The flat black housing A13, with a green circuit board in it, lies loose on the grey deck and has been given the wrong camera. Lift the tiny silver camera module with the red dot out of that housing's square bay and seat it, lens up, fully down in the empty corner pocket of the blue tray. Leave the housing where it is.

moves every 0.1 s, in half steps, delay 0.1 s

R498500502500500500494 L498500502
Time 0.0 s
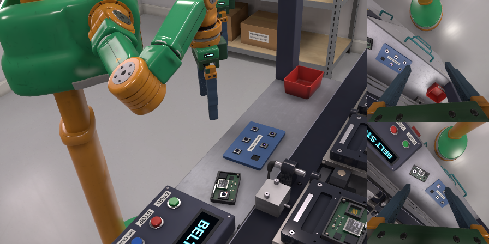C537 R497623420500600500483500599080e468584385 L507626490500600500483500599080e488573537

R498502500
R498504498500502500495
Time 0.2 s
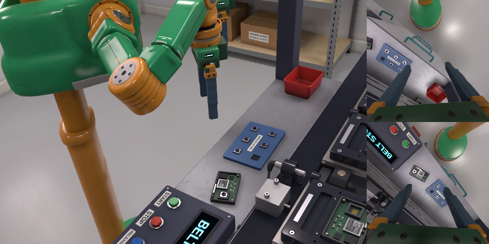C537 R497623420500600500483500599074e468585385 L508626490500600500483500599080e488573537

R497512494500506500500
R499522490500510498494
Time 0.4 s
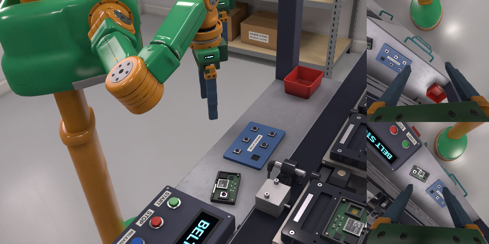C537 R497624420500600500484500599069e467584384 L508626490499600500483500599080e488573537

R501530488500512498500
R501536486500514500494
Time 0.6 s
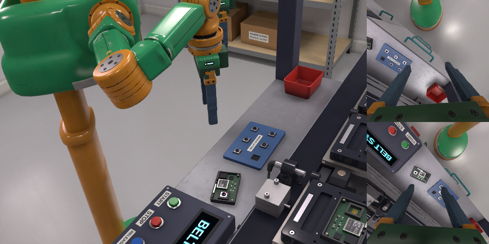C537 R497627418500600500489500599063e463580383 L508626490499600500483500599080e488573537

R502540482500516500500
R504544478500518498494
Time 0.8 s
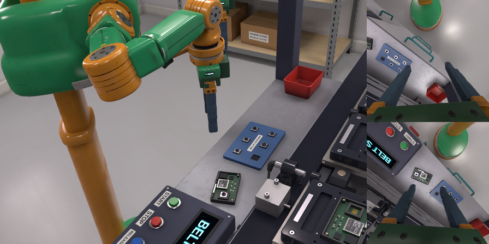C537 R497631417499600500495499600057e460576383 L507626490500600500483500599080e488573537

R504546476500518498500
R502548476498518498494
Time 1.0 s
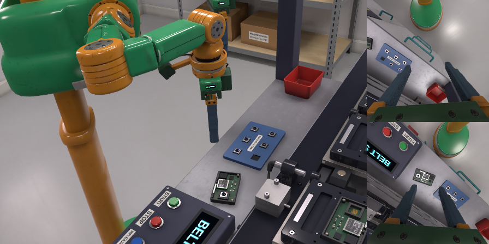C537 R498635415500600501500499600051e458573383 L508626490500600500483500599080e488573537

R502548476498520498500
R502546478500520500495
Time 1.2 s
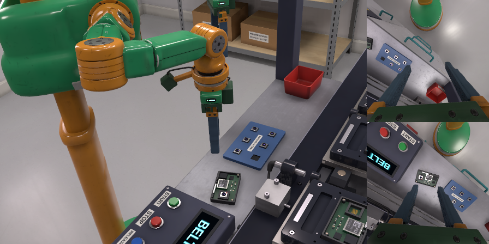C537 R498642411500600500508500600045e457572383 L508626490500600500483500599080e488573537

R502542480500518500500
R500538482498516498494
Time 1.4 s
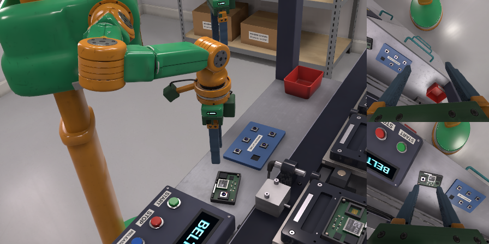C537 R499646409499600501514499599040e457572383 L508626490500600500483500599080e488573537

R500532484498514498500
R502528484500512498494
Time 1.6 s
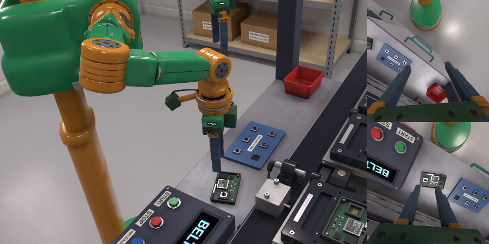C537 R499652406499600500522500598034e458573383 L508626490500600500483500599080e488573537

R501522490500510498500
R499516494
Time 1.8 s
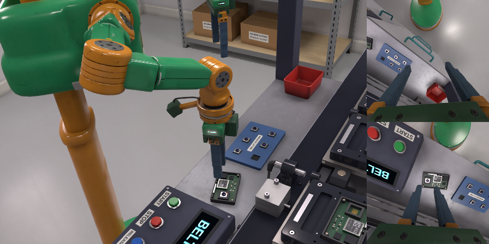C537 R500655404500600501526499597028e458574383 L508626490500600500483500599080e488573537

R498508498498504500500
hold
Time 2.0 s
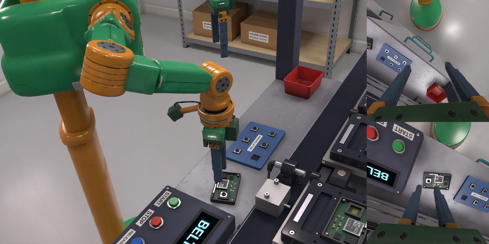C537 R500656404500600500528500596028e458574383 L508626490500600500483500599080e488573537

R498498502500500500500
hold
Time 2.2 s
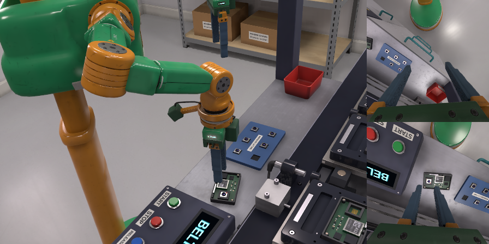C537 R500657404500600500529500596028e459575383 L508626490500600500483500599080e488573537

R498498500500500500493
R498500500500502500500
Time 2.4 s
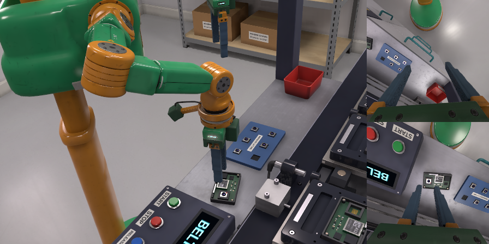C537 R500656404500600500528500596028e459575383 L508626490500600500483500599080e488573537

R498500502500508498500
R498502504500514498500
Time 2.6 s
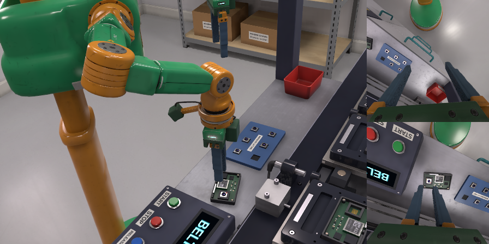C537 R500657404500600500530500595021e459575383 L508626490500600500483500599080e488573537

R498504504500520500500
R498506502500528500500
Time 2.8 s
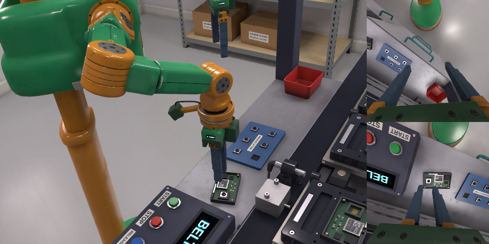C537 R500657404500600500536500593021e459575383 L508626490500600500483500599080e488573537

R500508502500534500500
R500508502500536500500
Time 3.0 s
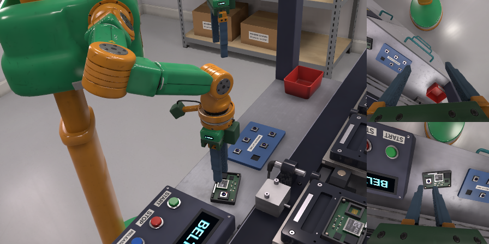C537 R500658404500600500547500588021e459575383 L508626490500600500483500599080e488573537

R498508502500536500500
R498508500500536500500
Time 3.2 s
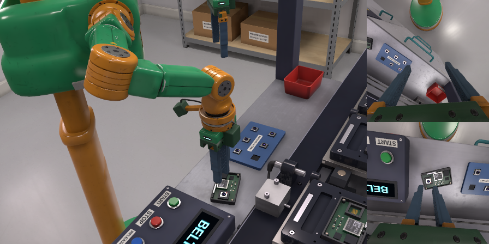C537 R500659404500600500559500581021e460576383 L508626490500600500483500599080e488573537

R498508502500536500500
R498510504500536500500
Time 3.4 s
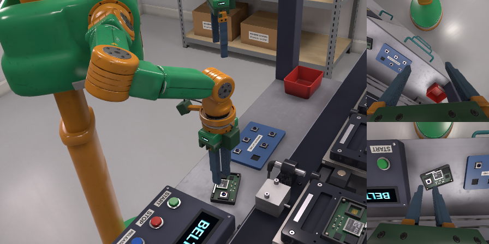C537 R500660404500600500567500574021e460577383 L508626490500600500483500599080e488573537

R498510502500536500500
R500508502500536498500
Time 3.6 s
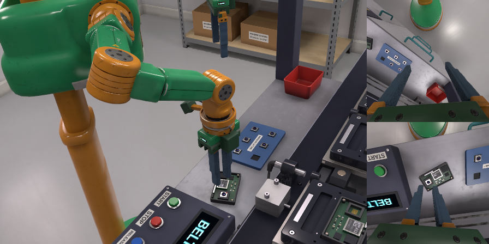C537 R500661404500600501579500561021e460577383 L508626490500600500483500599080e488573537

R500506500498536498500
R498508500498536500500
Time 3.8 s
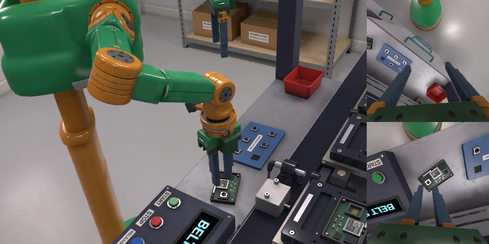C537 R501662404500600500587500550021e461578383 L508626490500600500483500599080e488573537

R496508500500536500500
R498508500500536500500
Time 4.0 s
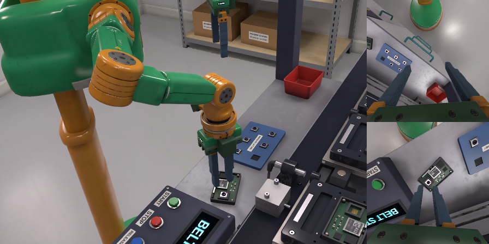C537 R500663404500600500593500537021e461579383 L508626490500600500483500599080e488573537

R500508502500536500500
R500510504500536498500
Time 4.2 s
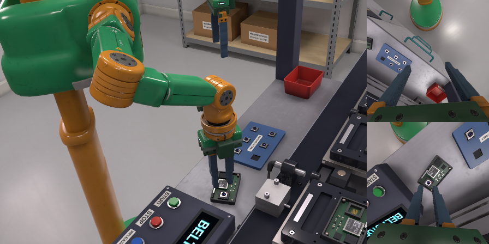C537 R501664404500600500597500523021e461579383 L508626490500600500483500599080e488573537

R500510502500536498500
R500508502500536500500
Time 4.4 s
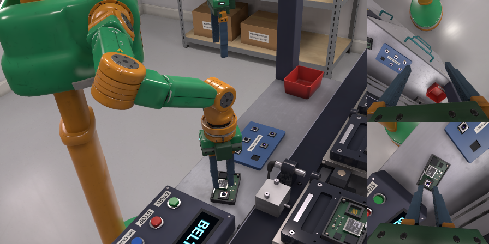C537 R501665404500600500600500509021e462580383 L508626490500600500483500599080e488573537

R498506502500536500500
R498506502500532500500
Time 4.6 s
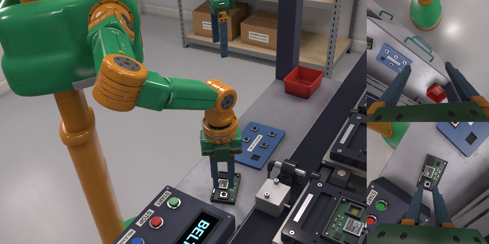C537 R501666404500600500600500495021e462581383 L508626490500600500483500599080e488573537

R500506502500528500500
R500504502500522498500
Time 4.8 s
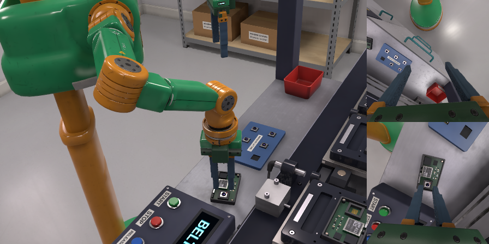C537 R501667404500600500599500483021e462582383 L508626490500600500483500599080e488573537

R498502502500516498500
R496500502500508500500
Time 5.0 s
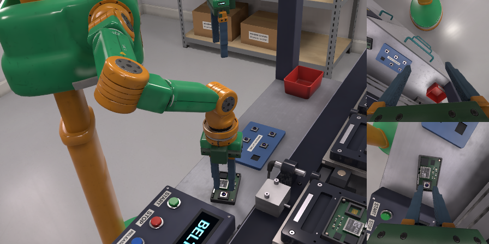C537 R502667405500600500597500477021e463582383 L508626490500600500483500599080e488573537

hold
hold
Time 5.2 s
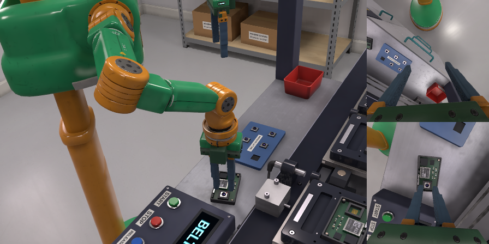C537 R501668405500600500596500473021e463582383 L508626490500600500483500599080e488573537

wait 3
R496498502
hold
R496500502
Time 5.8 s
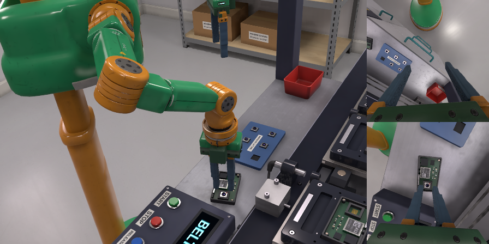C537 R501667405500600500596500473021e462582383 L508626490500600500483500599080e488573537

hold
R498500502500502500497
hold
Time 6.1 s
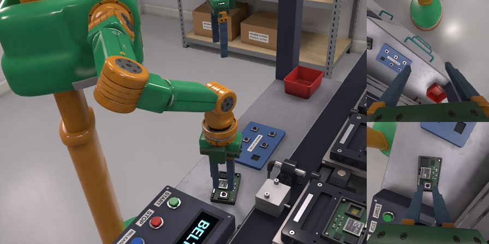C537 R501668405500600500596500473021e462582383 L508626490500600500483500599080e488573537

R498502502
R498506502
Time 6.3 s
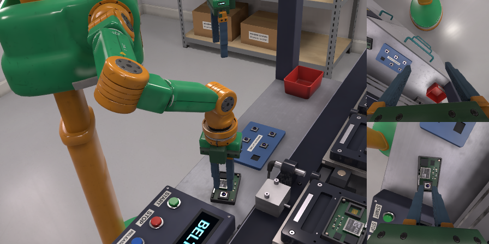C537 R501668405500600500596500473018e463582383 L508626490500600500483500599080e488573537

R500508502
R500510502
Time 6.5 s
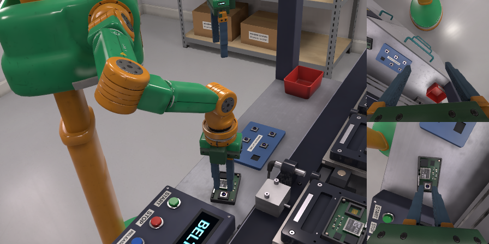C537 R501668405500600500596500473018e463583383 L508626490500600500483500599080e488573537

R498510502
R496506500
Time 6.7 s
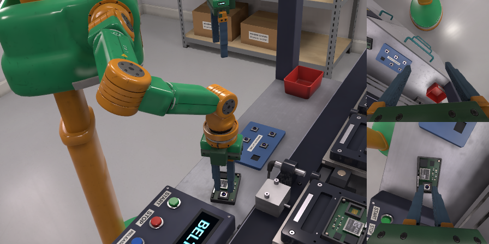C537 R501669405500600500596500473018e463584383 L508626490500600500483500599080e488573537

R496504502
R498502502
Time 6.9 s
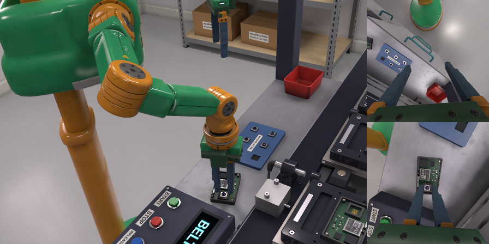C537 R501670405500600500596500473018e463584383 L508626490500600500483500599080e488573537

hold
hold
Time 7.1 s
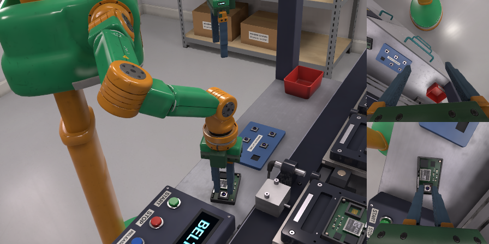C537 R501671405500600500596500473018e463584383 L508626490500600500483500599080e488573537

hold
hold
R496500500
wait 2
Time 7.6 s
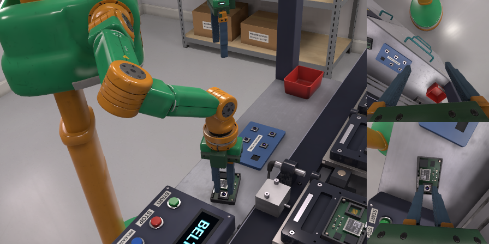C537 R501671405500600500596500473018e463584383 L508626490500600500483500599080e488573537

hold
R498500502
hold
R496500502
R496502502
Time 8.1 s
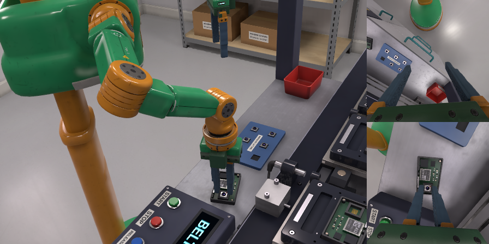C537 R501671405500600500596500473018e463584383 L508626490500600500483500599080e488573537

hold
R496500500
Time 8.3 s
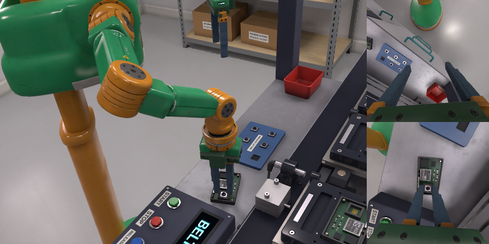C537 R501671405500600500596500473018e463584383 L508626490500600500483500599080e488573537

hold
R498500502
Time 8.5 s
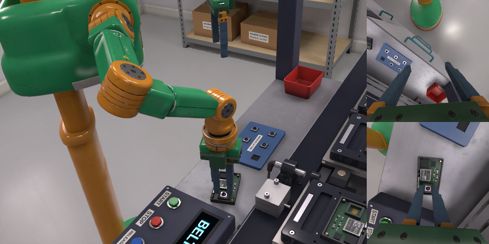C537 R501671405500600500596500473018e463584383 L508626490500600500483500599080e488573537

hold
R498502502
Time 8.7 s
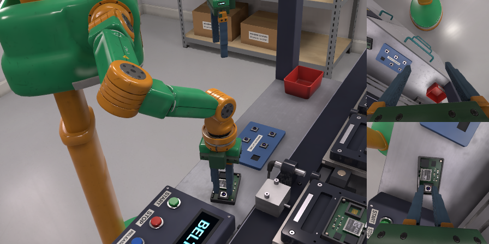C537 R501672405500600500596500473018e463584383 L508626490500600500483500599080e488573537

hold
R498500500
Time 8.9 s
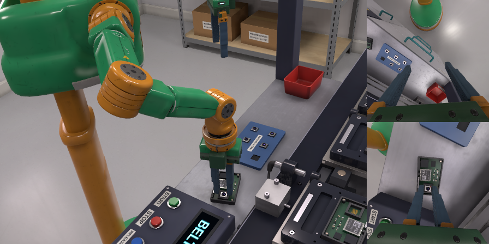C537 R501672405500600500596500473018e463585383 L508626490500600500483500599080e488573537

R500500500
hold
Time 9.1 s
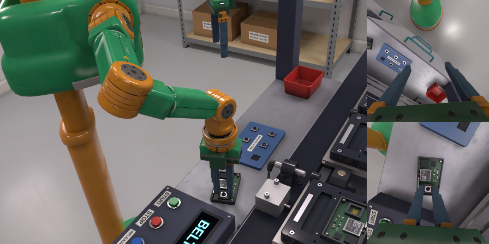C537 R501672405500600500596500473018e463585383 L508626490500600500483500599080e488573537

R496500502
R496502502
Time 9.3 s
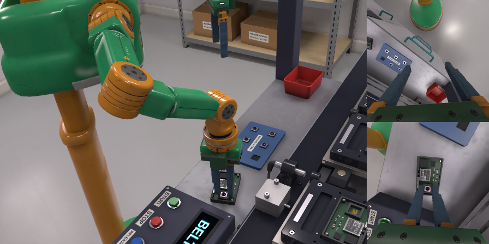C537 R501672405500600500596500473018e464585383 L508626490500600500483500599080e488573537

hold
hold
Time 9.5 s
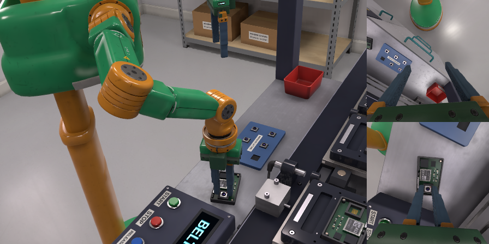C537 R501672405500600500596500473018e464585383 L508626490500600500483500599080e488573537

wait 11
R496500500
R496500498
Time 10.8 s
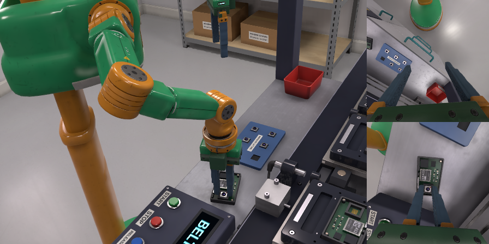C537 R501672405500600500596500473018e464585383 L508626490500600500483500599080e488573537

R496502500
hold
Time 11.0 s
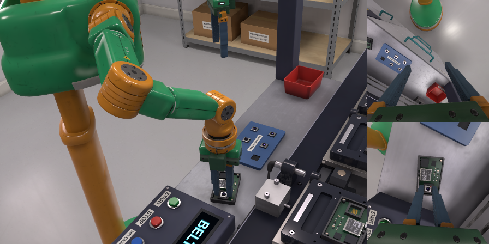C537 R501673405500600500596500473018e463585383 L508626490500600500483500599080e488573537

R498502502
hold
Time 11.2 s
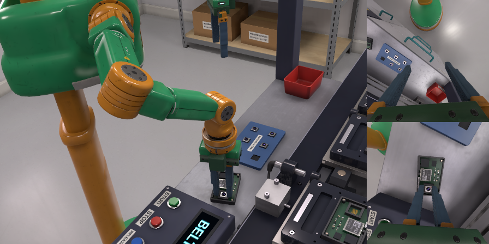C537 R501673405500600500596500473018e464585383 L508626490500600500483500599080e488573537

hold
hold
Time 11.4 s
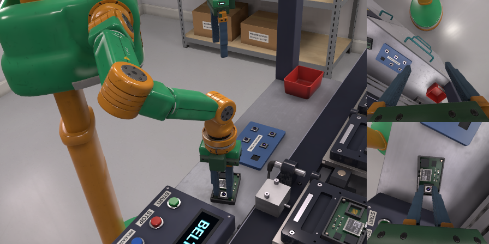C537 R501673405500600500596500473018e464585383 L507626490500600500483500599080e488573537

hold
hold
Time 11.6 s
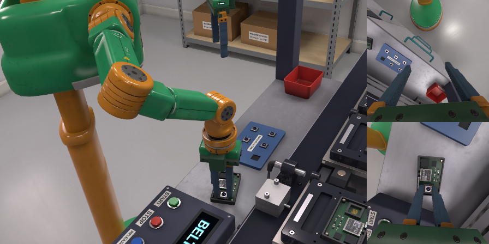C537 R501673405500600500596500473018e464585383 L508626490500600500483500599080e488573537

hold
hold
R498500502500500500497
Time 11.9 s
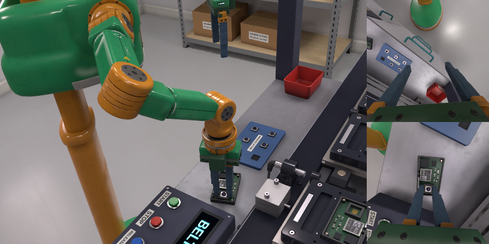C537 R501673405500600500596500473018e464585383 L508626490500600500483500599080e488573537

hold
R498500500500500500497
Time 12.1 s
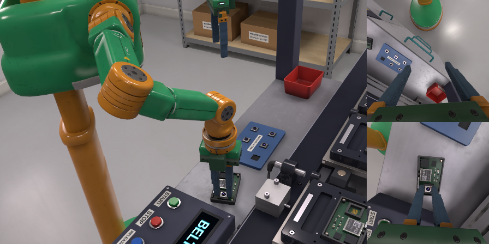C537 R501673405500600500596500473017e464585383 L508626490500600500483500599080e488573537

R498502500
R498502500500500500497
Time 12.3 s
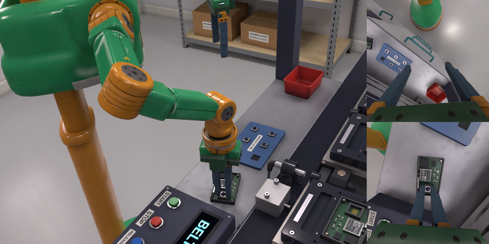C537 R501673405500600500596500473012e464585383 L508626490500600500483500599080e488573537

hold
hold
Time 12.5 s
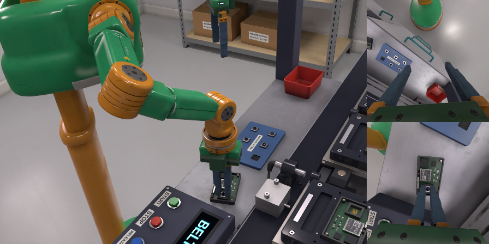C537 R501673405500600500596500473009e464585383 L507626490500600500483500599080e488573537

hold
R498500500
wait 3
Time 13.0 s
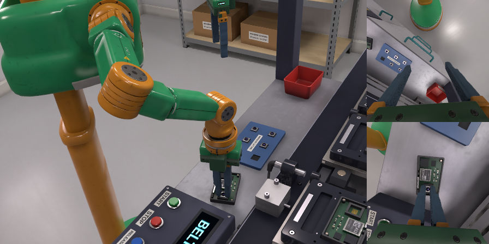C537 R501673405500600500596500473009e464585383 L508626490500600500483500599080e488573537

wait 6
R498498500
hold
R498498502
R498496502
R498496502
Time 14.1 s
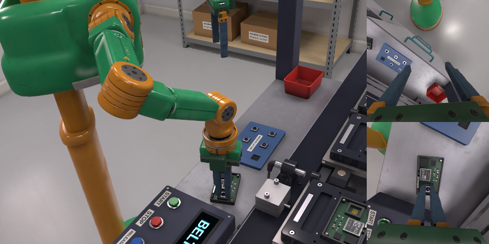C537 R501673405500600500596500473009e464585383 L508626490500600500483500599080e488573537

R498496502
R498496502
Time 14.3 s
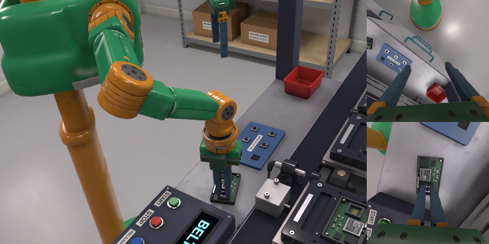C537 R501672405500600500596500473009e463585383 L508626490500600500483500599080e488573537

R498494502
R498494502
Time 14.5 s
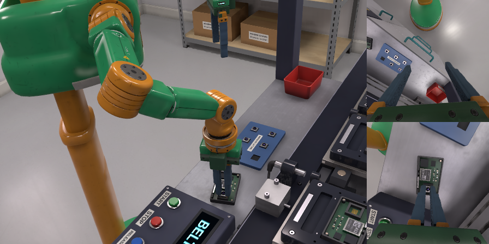C537 R501672405500600500596500473009e463585383 L508626490500600500483500599080e488573537

R498494502
R498492502
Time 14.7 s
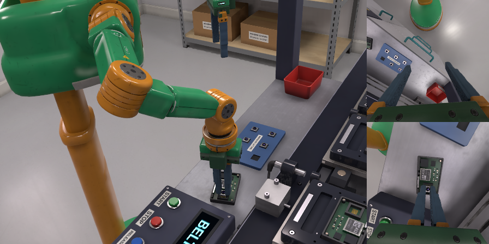C537 R501671405500600500596500473009e463584383 L508626490500600500483500599080e488573537

R500492502
R500490502
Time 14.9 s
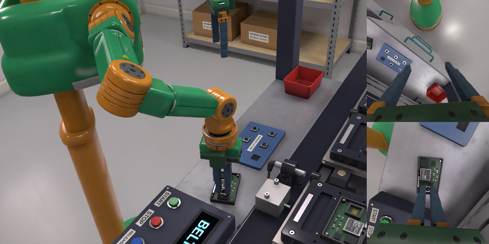C537 R501671405500600500596500473009e463584383 L508626490500600500483500599080e488573537

R498490502
R498492500
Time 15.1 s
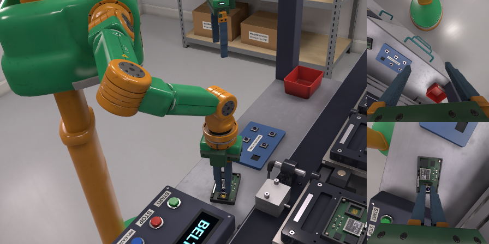C537 R501670405500600500596500473009e463583383 L508626490500600500483500599080e488573537

R498492500
hold
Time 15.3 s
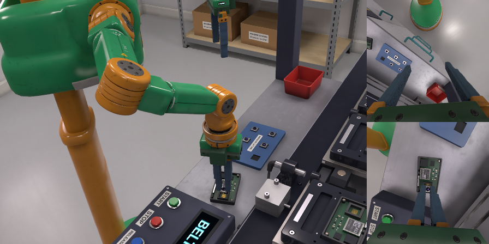C537 R501669405500600500596500473009e463583383 L508626490500600500483500599080e488573537

hold
hold
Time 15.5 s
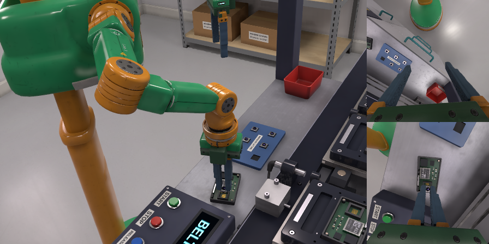C537 R501668405500600500596500473009e463582383 L508626490500600500483500599080e488573537

R498498504
R501498506
R503498508500502498500
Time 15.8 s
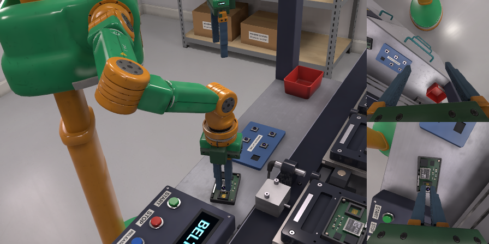C537 R501668405500600500596500473009e463583383 L508626490500600500483500599080e488573537

R507498511500504498500
R510498515500504500500
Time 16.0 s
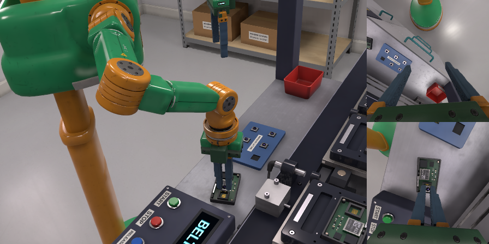C537 R502668406500600500596500472009e463583383 L508626490500600500483500599080e488573537

R510496517500506500500
R512496521500506500500
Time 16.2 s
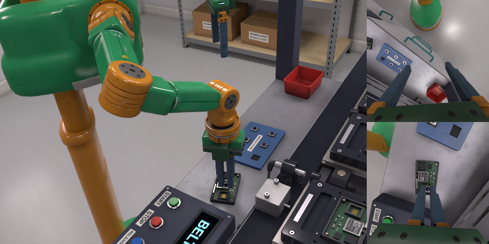C537 R503668407500600500596500471009e464585383 L508626490500600500483500599080e488573537

R514496523500506500500
R517496526500508498500
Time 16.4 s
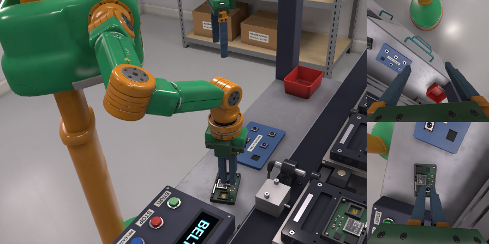C537 R505667409500600500595500468009e465587384 L508626490500600500483500599080e488573537

R517496528500510498500
R517498530500508500500
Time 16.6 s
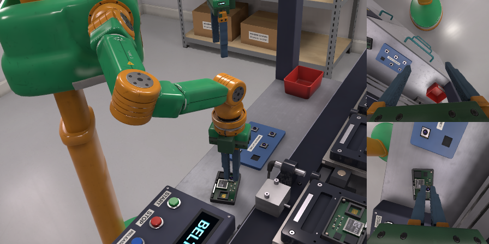C537 R506667411500600500594500466009e467590385 L508626490500600500483500599080e488573537

R519498532500508500500
R519500532500510500500
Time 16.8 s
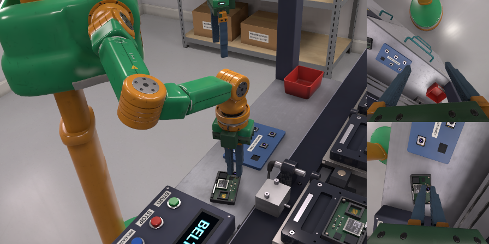C537 R509667415500600500593500462009e469594386 L508626490500600500483500599080e488573537

R519500530500510498500
R519500530500508498500
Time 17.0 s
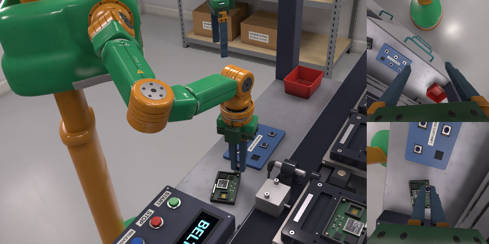C537 R511667419499600500591501459008e472597388 L508626490500600500483500599080e488573537

R519502530500508498497
R517504530502508498500
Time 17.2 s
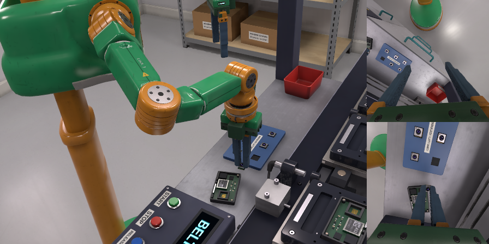C537 R513667421500600500590500456008e475600390 L508626490500600500483500599080e488573537

R517502528502508500500
R515502527500508500500
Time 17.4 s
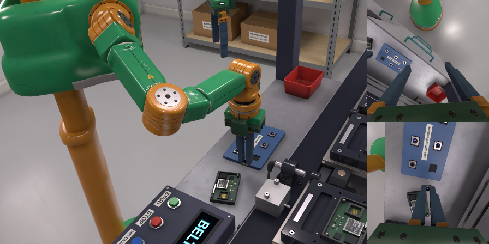C537 R516667424500600500588500453008e477603392 L508626490500600500483500599080e488573537

R512504523500508498500
R512506519500506498500
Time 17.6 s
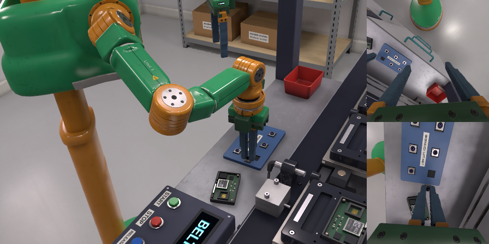C537 R518668427499600500587501451008e479605395 L508626490500600500483500599080e488573537

R514506517500506498500
R510506515
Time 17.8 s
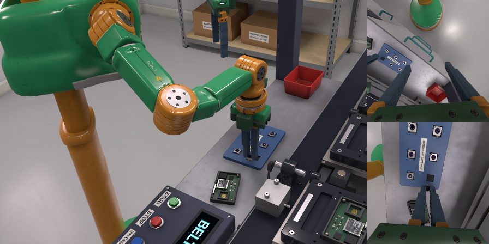C537 R520669430500600500585500448008e481606397 L508626490500600500483500599080e488573537

R506504516500502500500
R503502512500504500500
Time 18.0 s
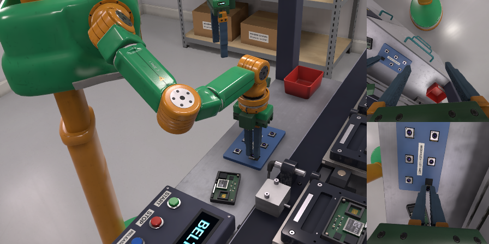C537 R521669432500600500584500446008e482607399 L508626490500600500483500599080e488573537

R501502508
hold
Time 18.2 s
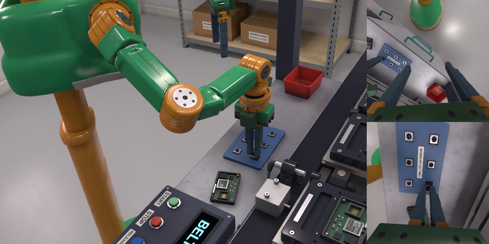C537 R522670433499600500584500445008e483608400 L508626490500600500483500599080e488573537

hold
R498498502
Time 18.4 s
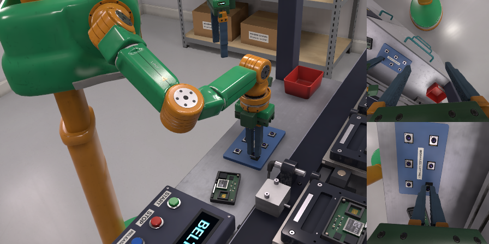C537 R522670433500600500583500445008e483608400 L508626490500600500483500599080e488573537

hold
hold
R500500502
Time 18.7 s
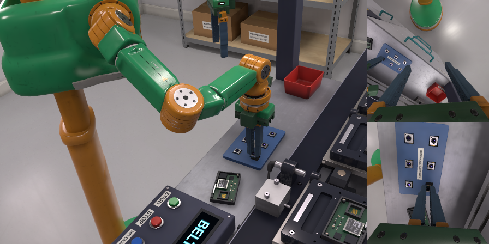C537 R522670433500600500583500445008e483608400 L508626490500600500483500599080e488573537

R502502500
R502502500
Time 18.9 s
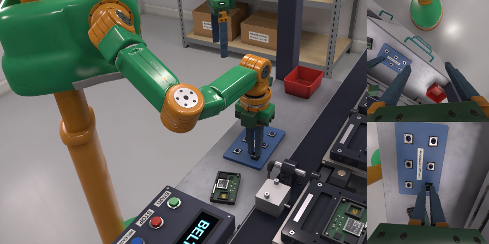C537 R522670433500600500583500445008e483608400 L508626490500600500483500599080e488573537

R502502502
R500504504
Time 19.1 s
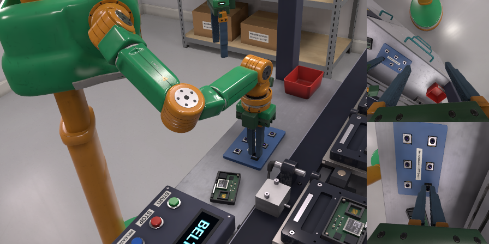C537 R523670433500600500583500445008e484608400 L508626490500600500483500599080e488573537

R498504502
R498502502
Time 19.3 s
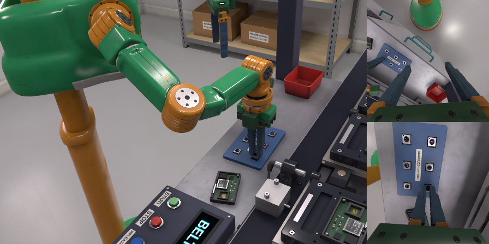C537 R523671433500600500583500445008e484608401 L508626490500600500483500599080e488573537

hold
hold
hold
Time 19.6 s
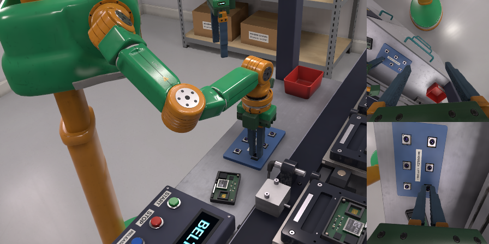C537 R523671434500600500583500445008e484609401 L508626490500600500483500599080e488573537

R496500500
hold
R496500500
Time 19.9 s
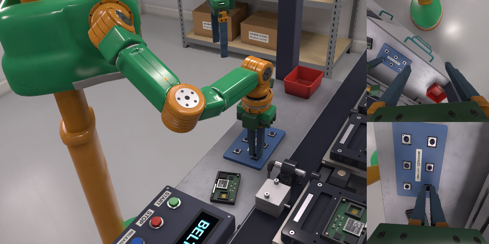C537 R523671433500600500583500445008e484609401 L508626490500600500483500599080e488573537

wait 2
R498500502
R498502502
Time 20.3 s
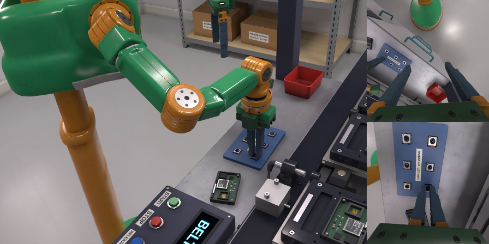C537 R523671433500600500583500445008e484609401 L508626490500600500483500599080e488573537

hold
R498500500
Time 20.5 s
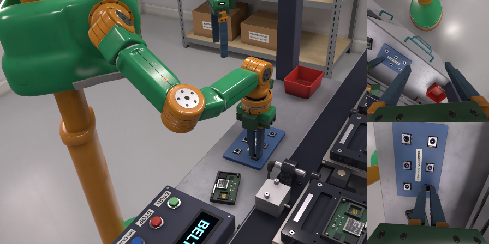C537 R523672434500600500583500445008e484609401 L508626490500600500483500599080e488573537

hold
hold
R498500502
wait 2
R498500500
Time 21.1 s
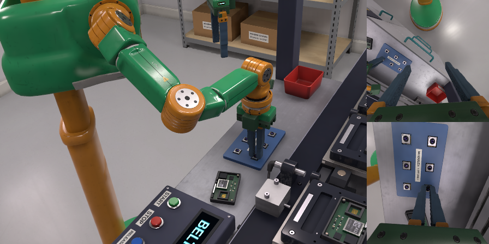C537 R523672433500600500583500445008e484609401 L508626490500600500483500599080e488573537

hold
R498502502
R496502502
hold
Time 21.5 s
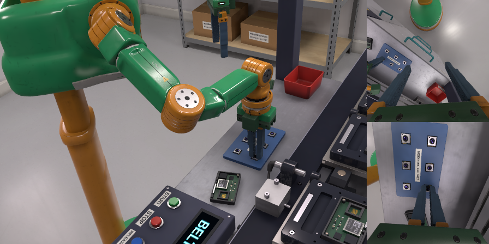C537 R523672433500600500583500445008e484609401 L508626490500600500483500599080e488573537

hold
hold
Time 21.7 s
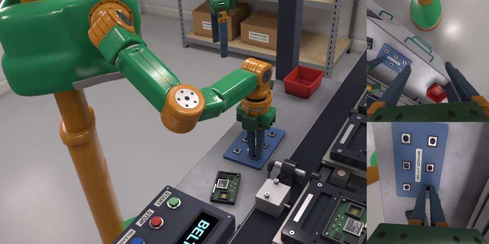C537 R523672434500600500583500445008e484609401 L508626490500600500483500599080e488573537

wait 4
R498500502500500500506
hold
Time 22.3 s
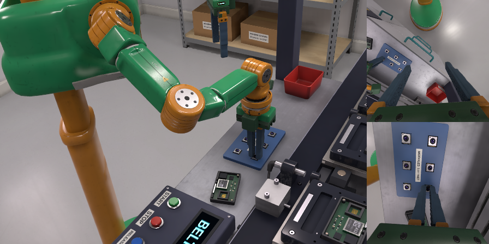C537 R523672434500600500583500445008e484609401 L508626490500600500483500599080e488573537

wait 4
R498498502
R498494502
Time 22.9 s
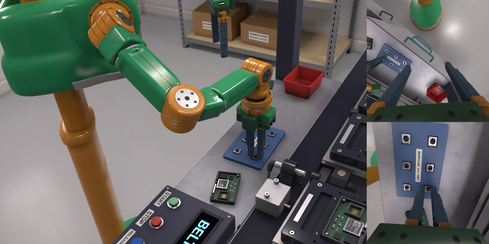C537 R523672434500600500583500445014e484609401 L508626490500600500483500599080e488573537

R496490500500500498514
R496484500
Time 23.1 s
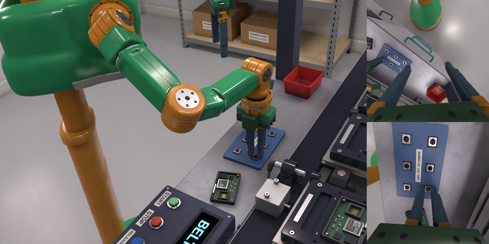C537 R523672434500600500583500445014e484609401 L508626490500600500483500599080e488573537

R498476502500500500523
R498466500
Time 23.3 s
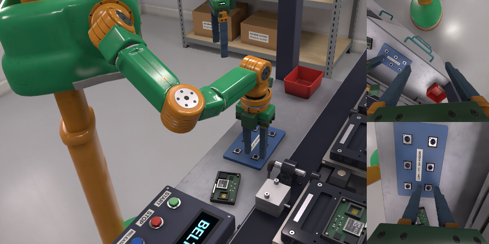C537 R523671434500600500583500445028e483608400 L508626490499600500483500599080e488573537

R498458500500500500515
R498454500
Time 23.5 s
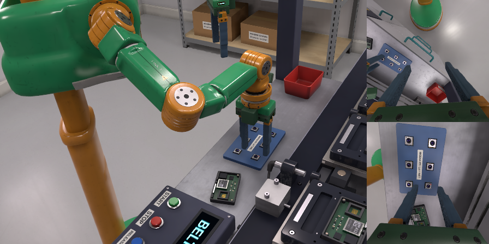C537 R523667434500600500583500445045e484607400 L508626490500600500483500599080e488573537

R498456500
R498464502
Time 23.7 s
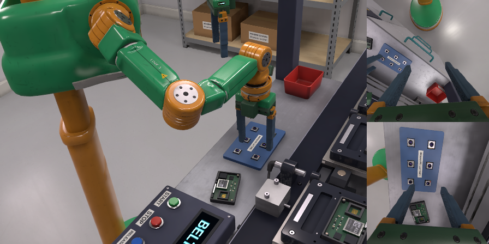C537 R523662433501600500583499445060e484605399 L508626490500600500483500599080e488573537

R496474504
R496484502
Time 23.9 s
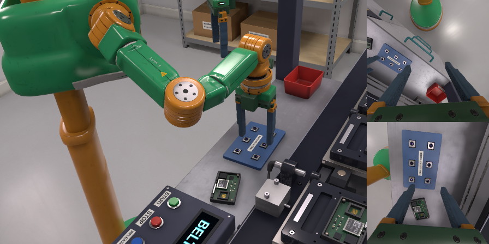C537 R523657433501600500583499445060e485604399 L508626490500600500483500599080e488573537

R496490500
hold
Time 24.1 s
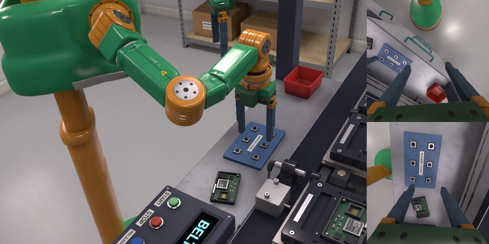C537 R523656434501600500583499445060e485603399 L508626490500600500483500599080e488573537

hold
hold
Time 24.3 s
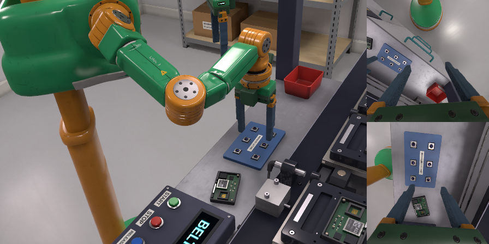C537 R523655434501600500583500445060e485603399 L508626490500600500483500599080e488573537

hold
hold
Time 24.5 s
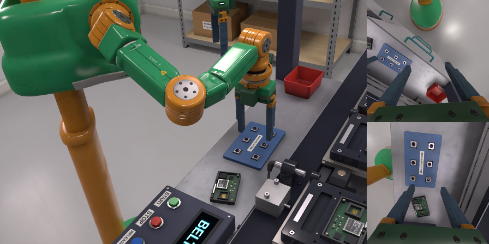C537 R523655434500600500583500445060e485603399 L508626490500600500483500599080e488573537

hold
hold
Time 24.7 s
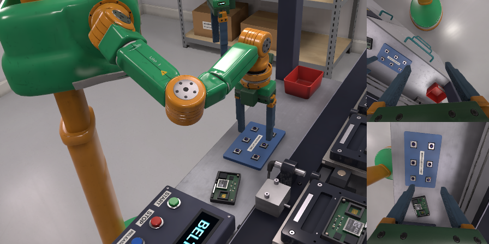C537 R523655434500600500583500445060e485603399 L508626490500600500483500599080e488573537

R498498500
hold
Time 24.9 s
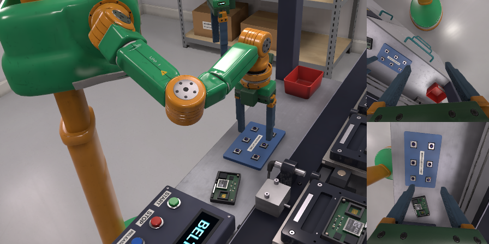C537 R523655434500600500583500445060e485603399 L508626490500600500483500599080e488573537

done
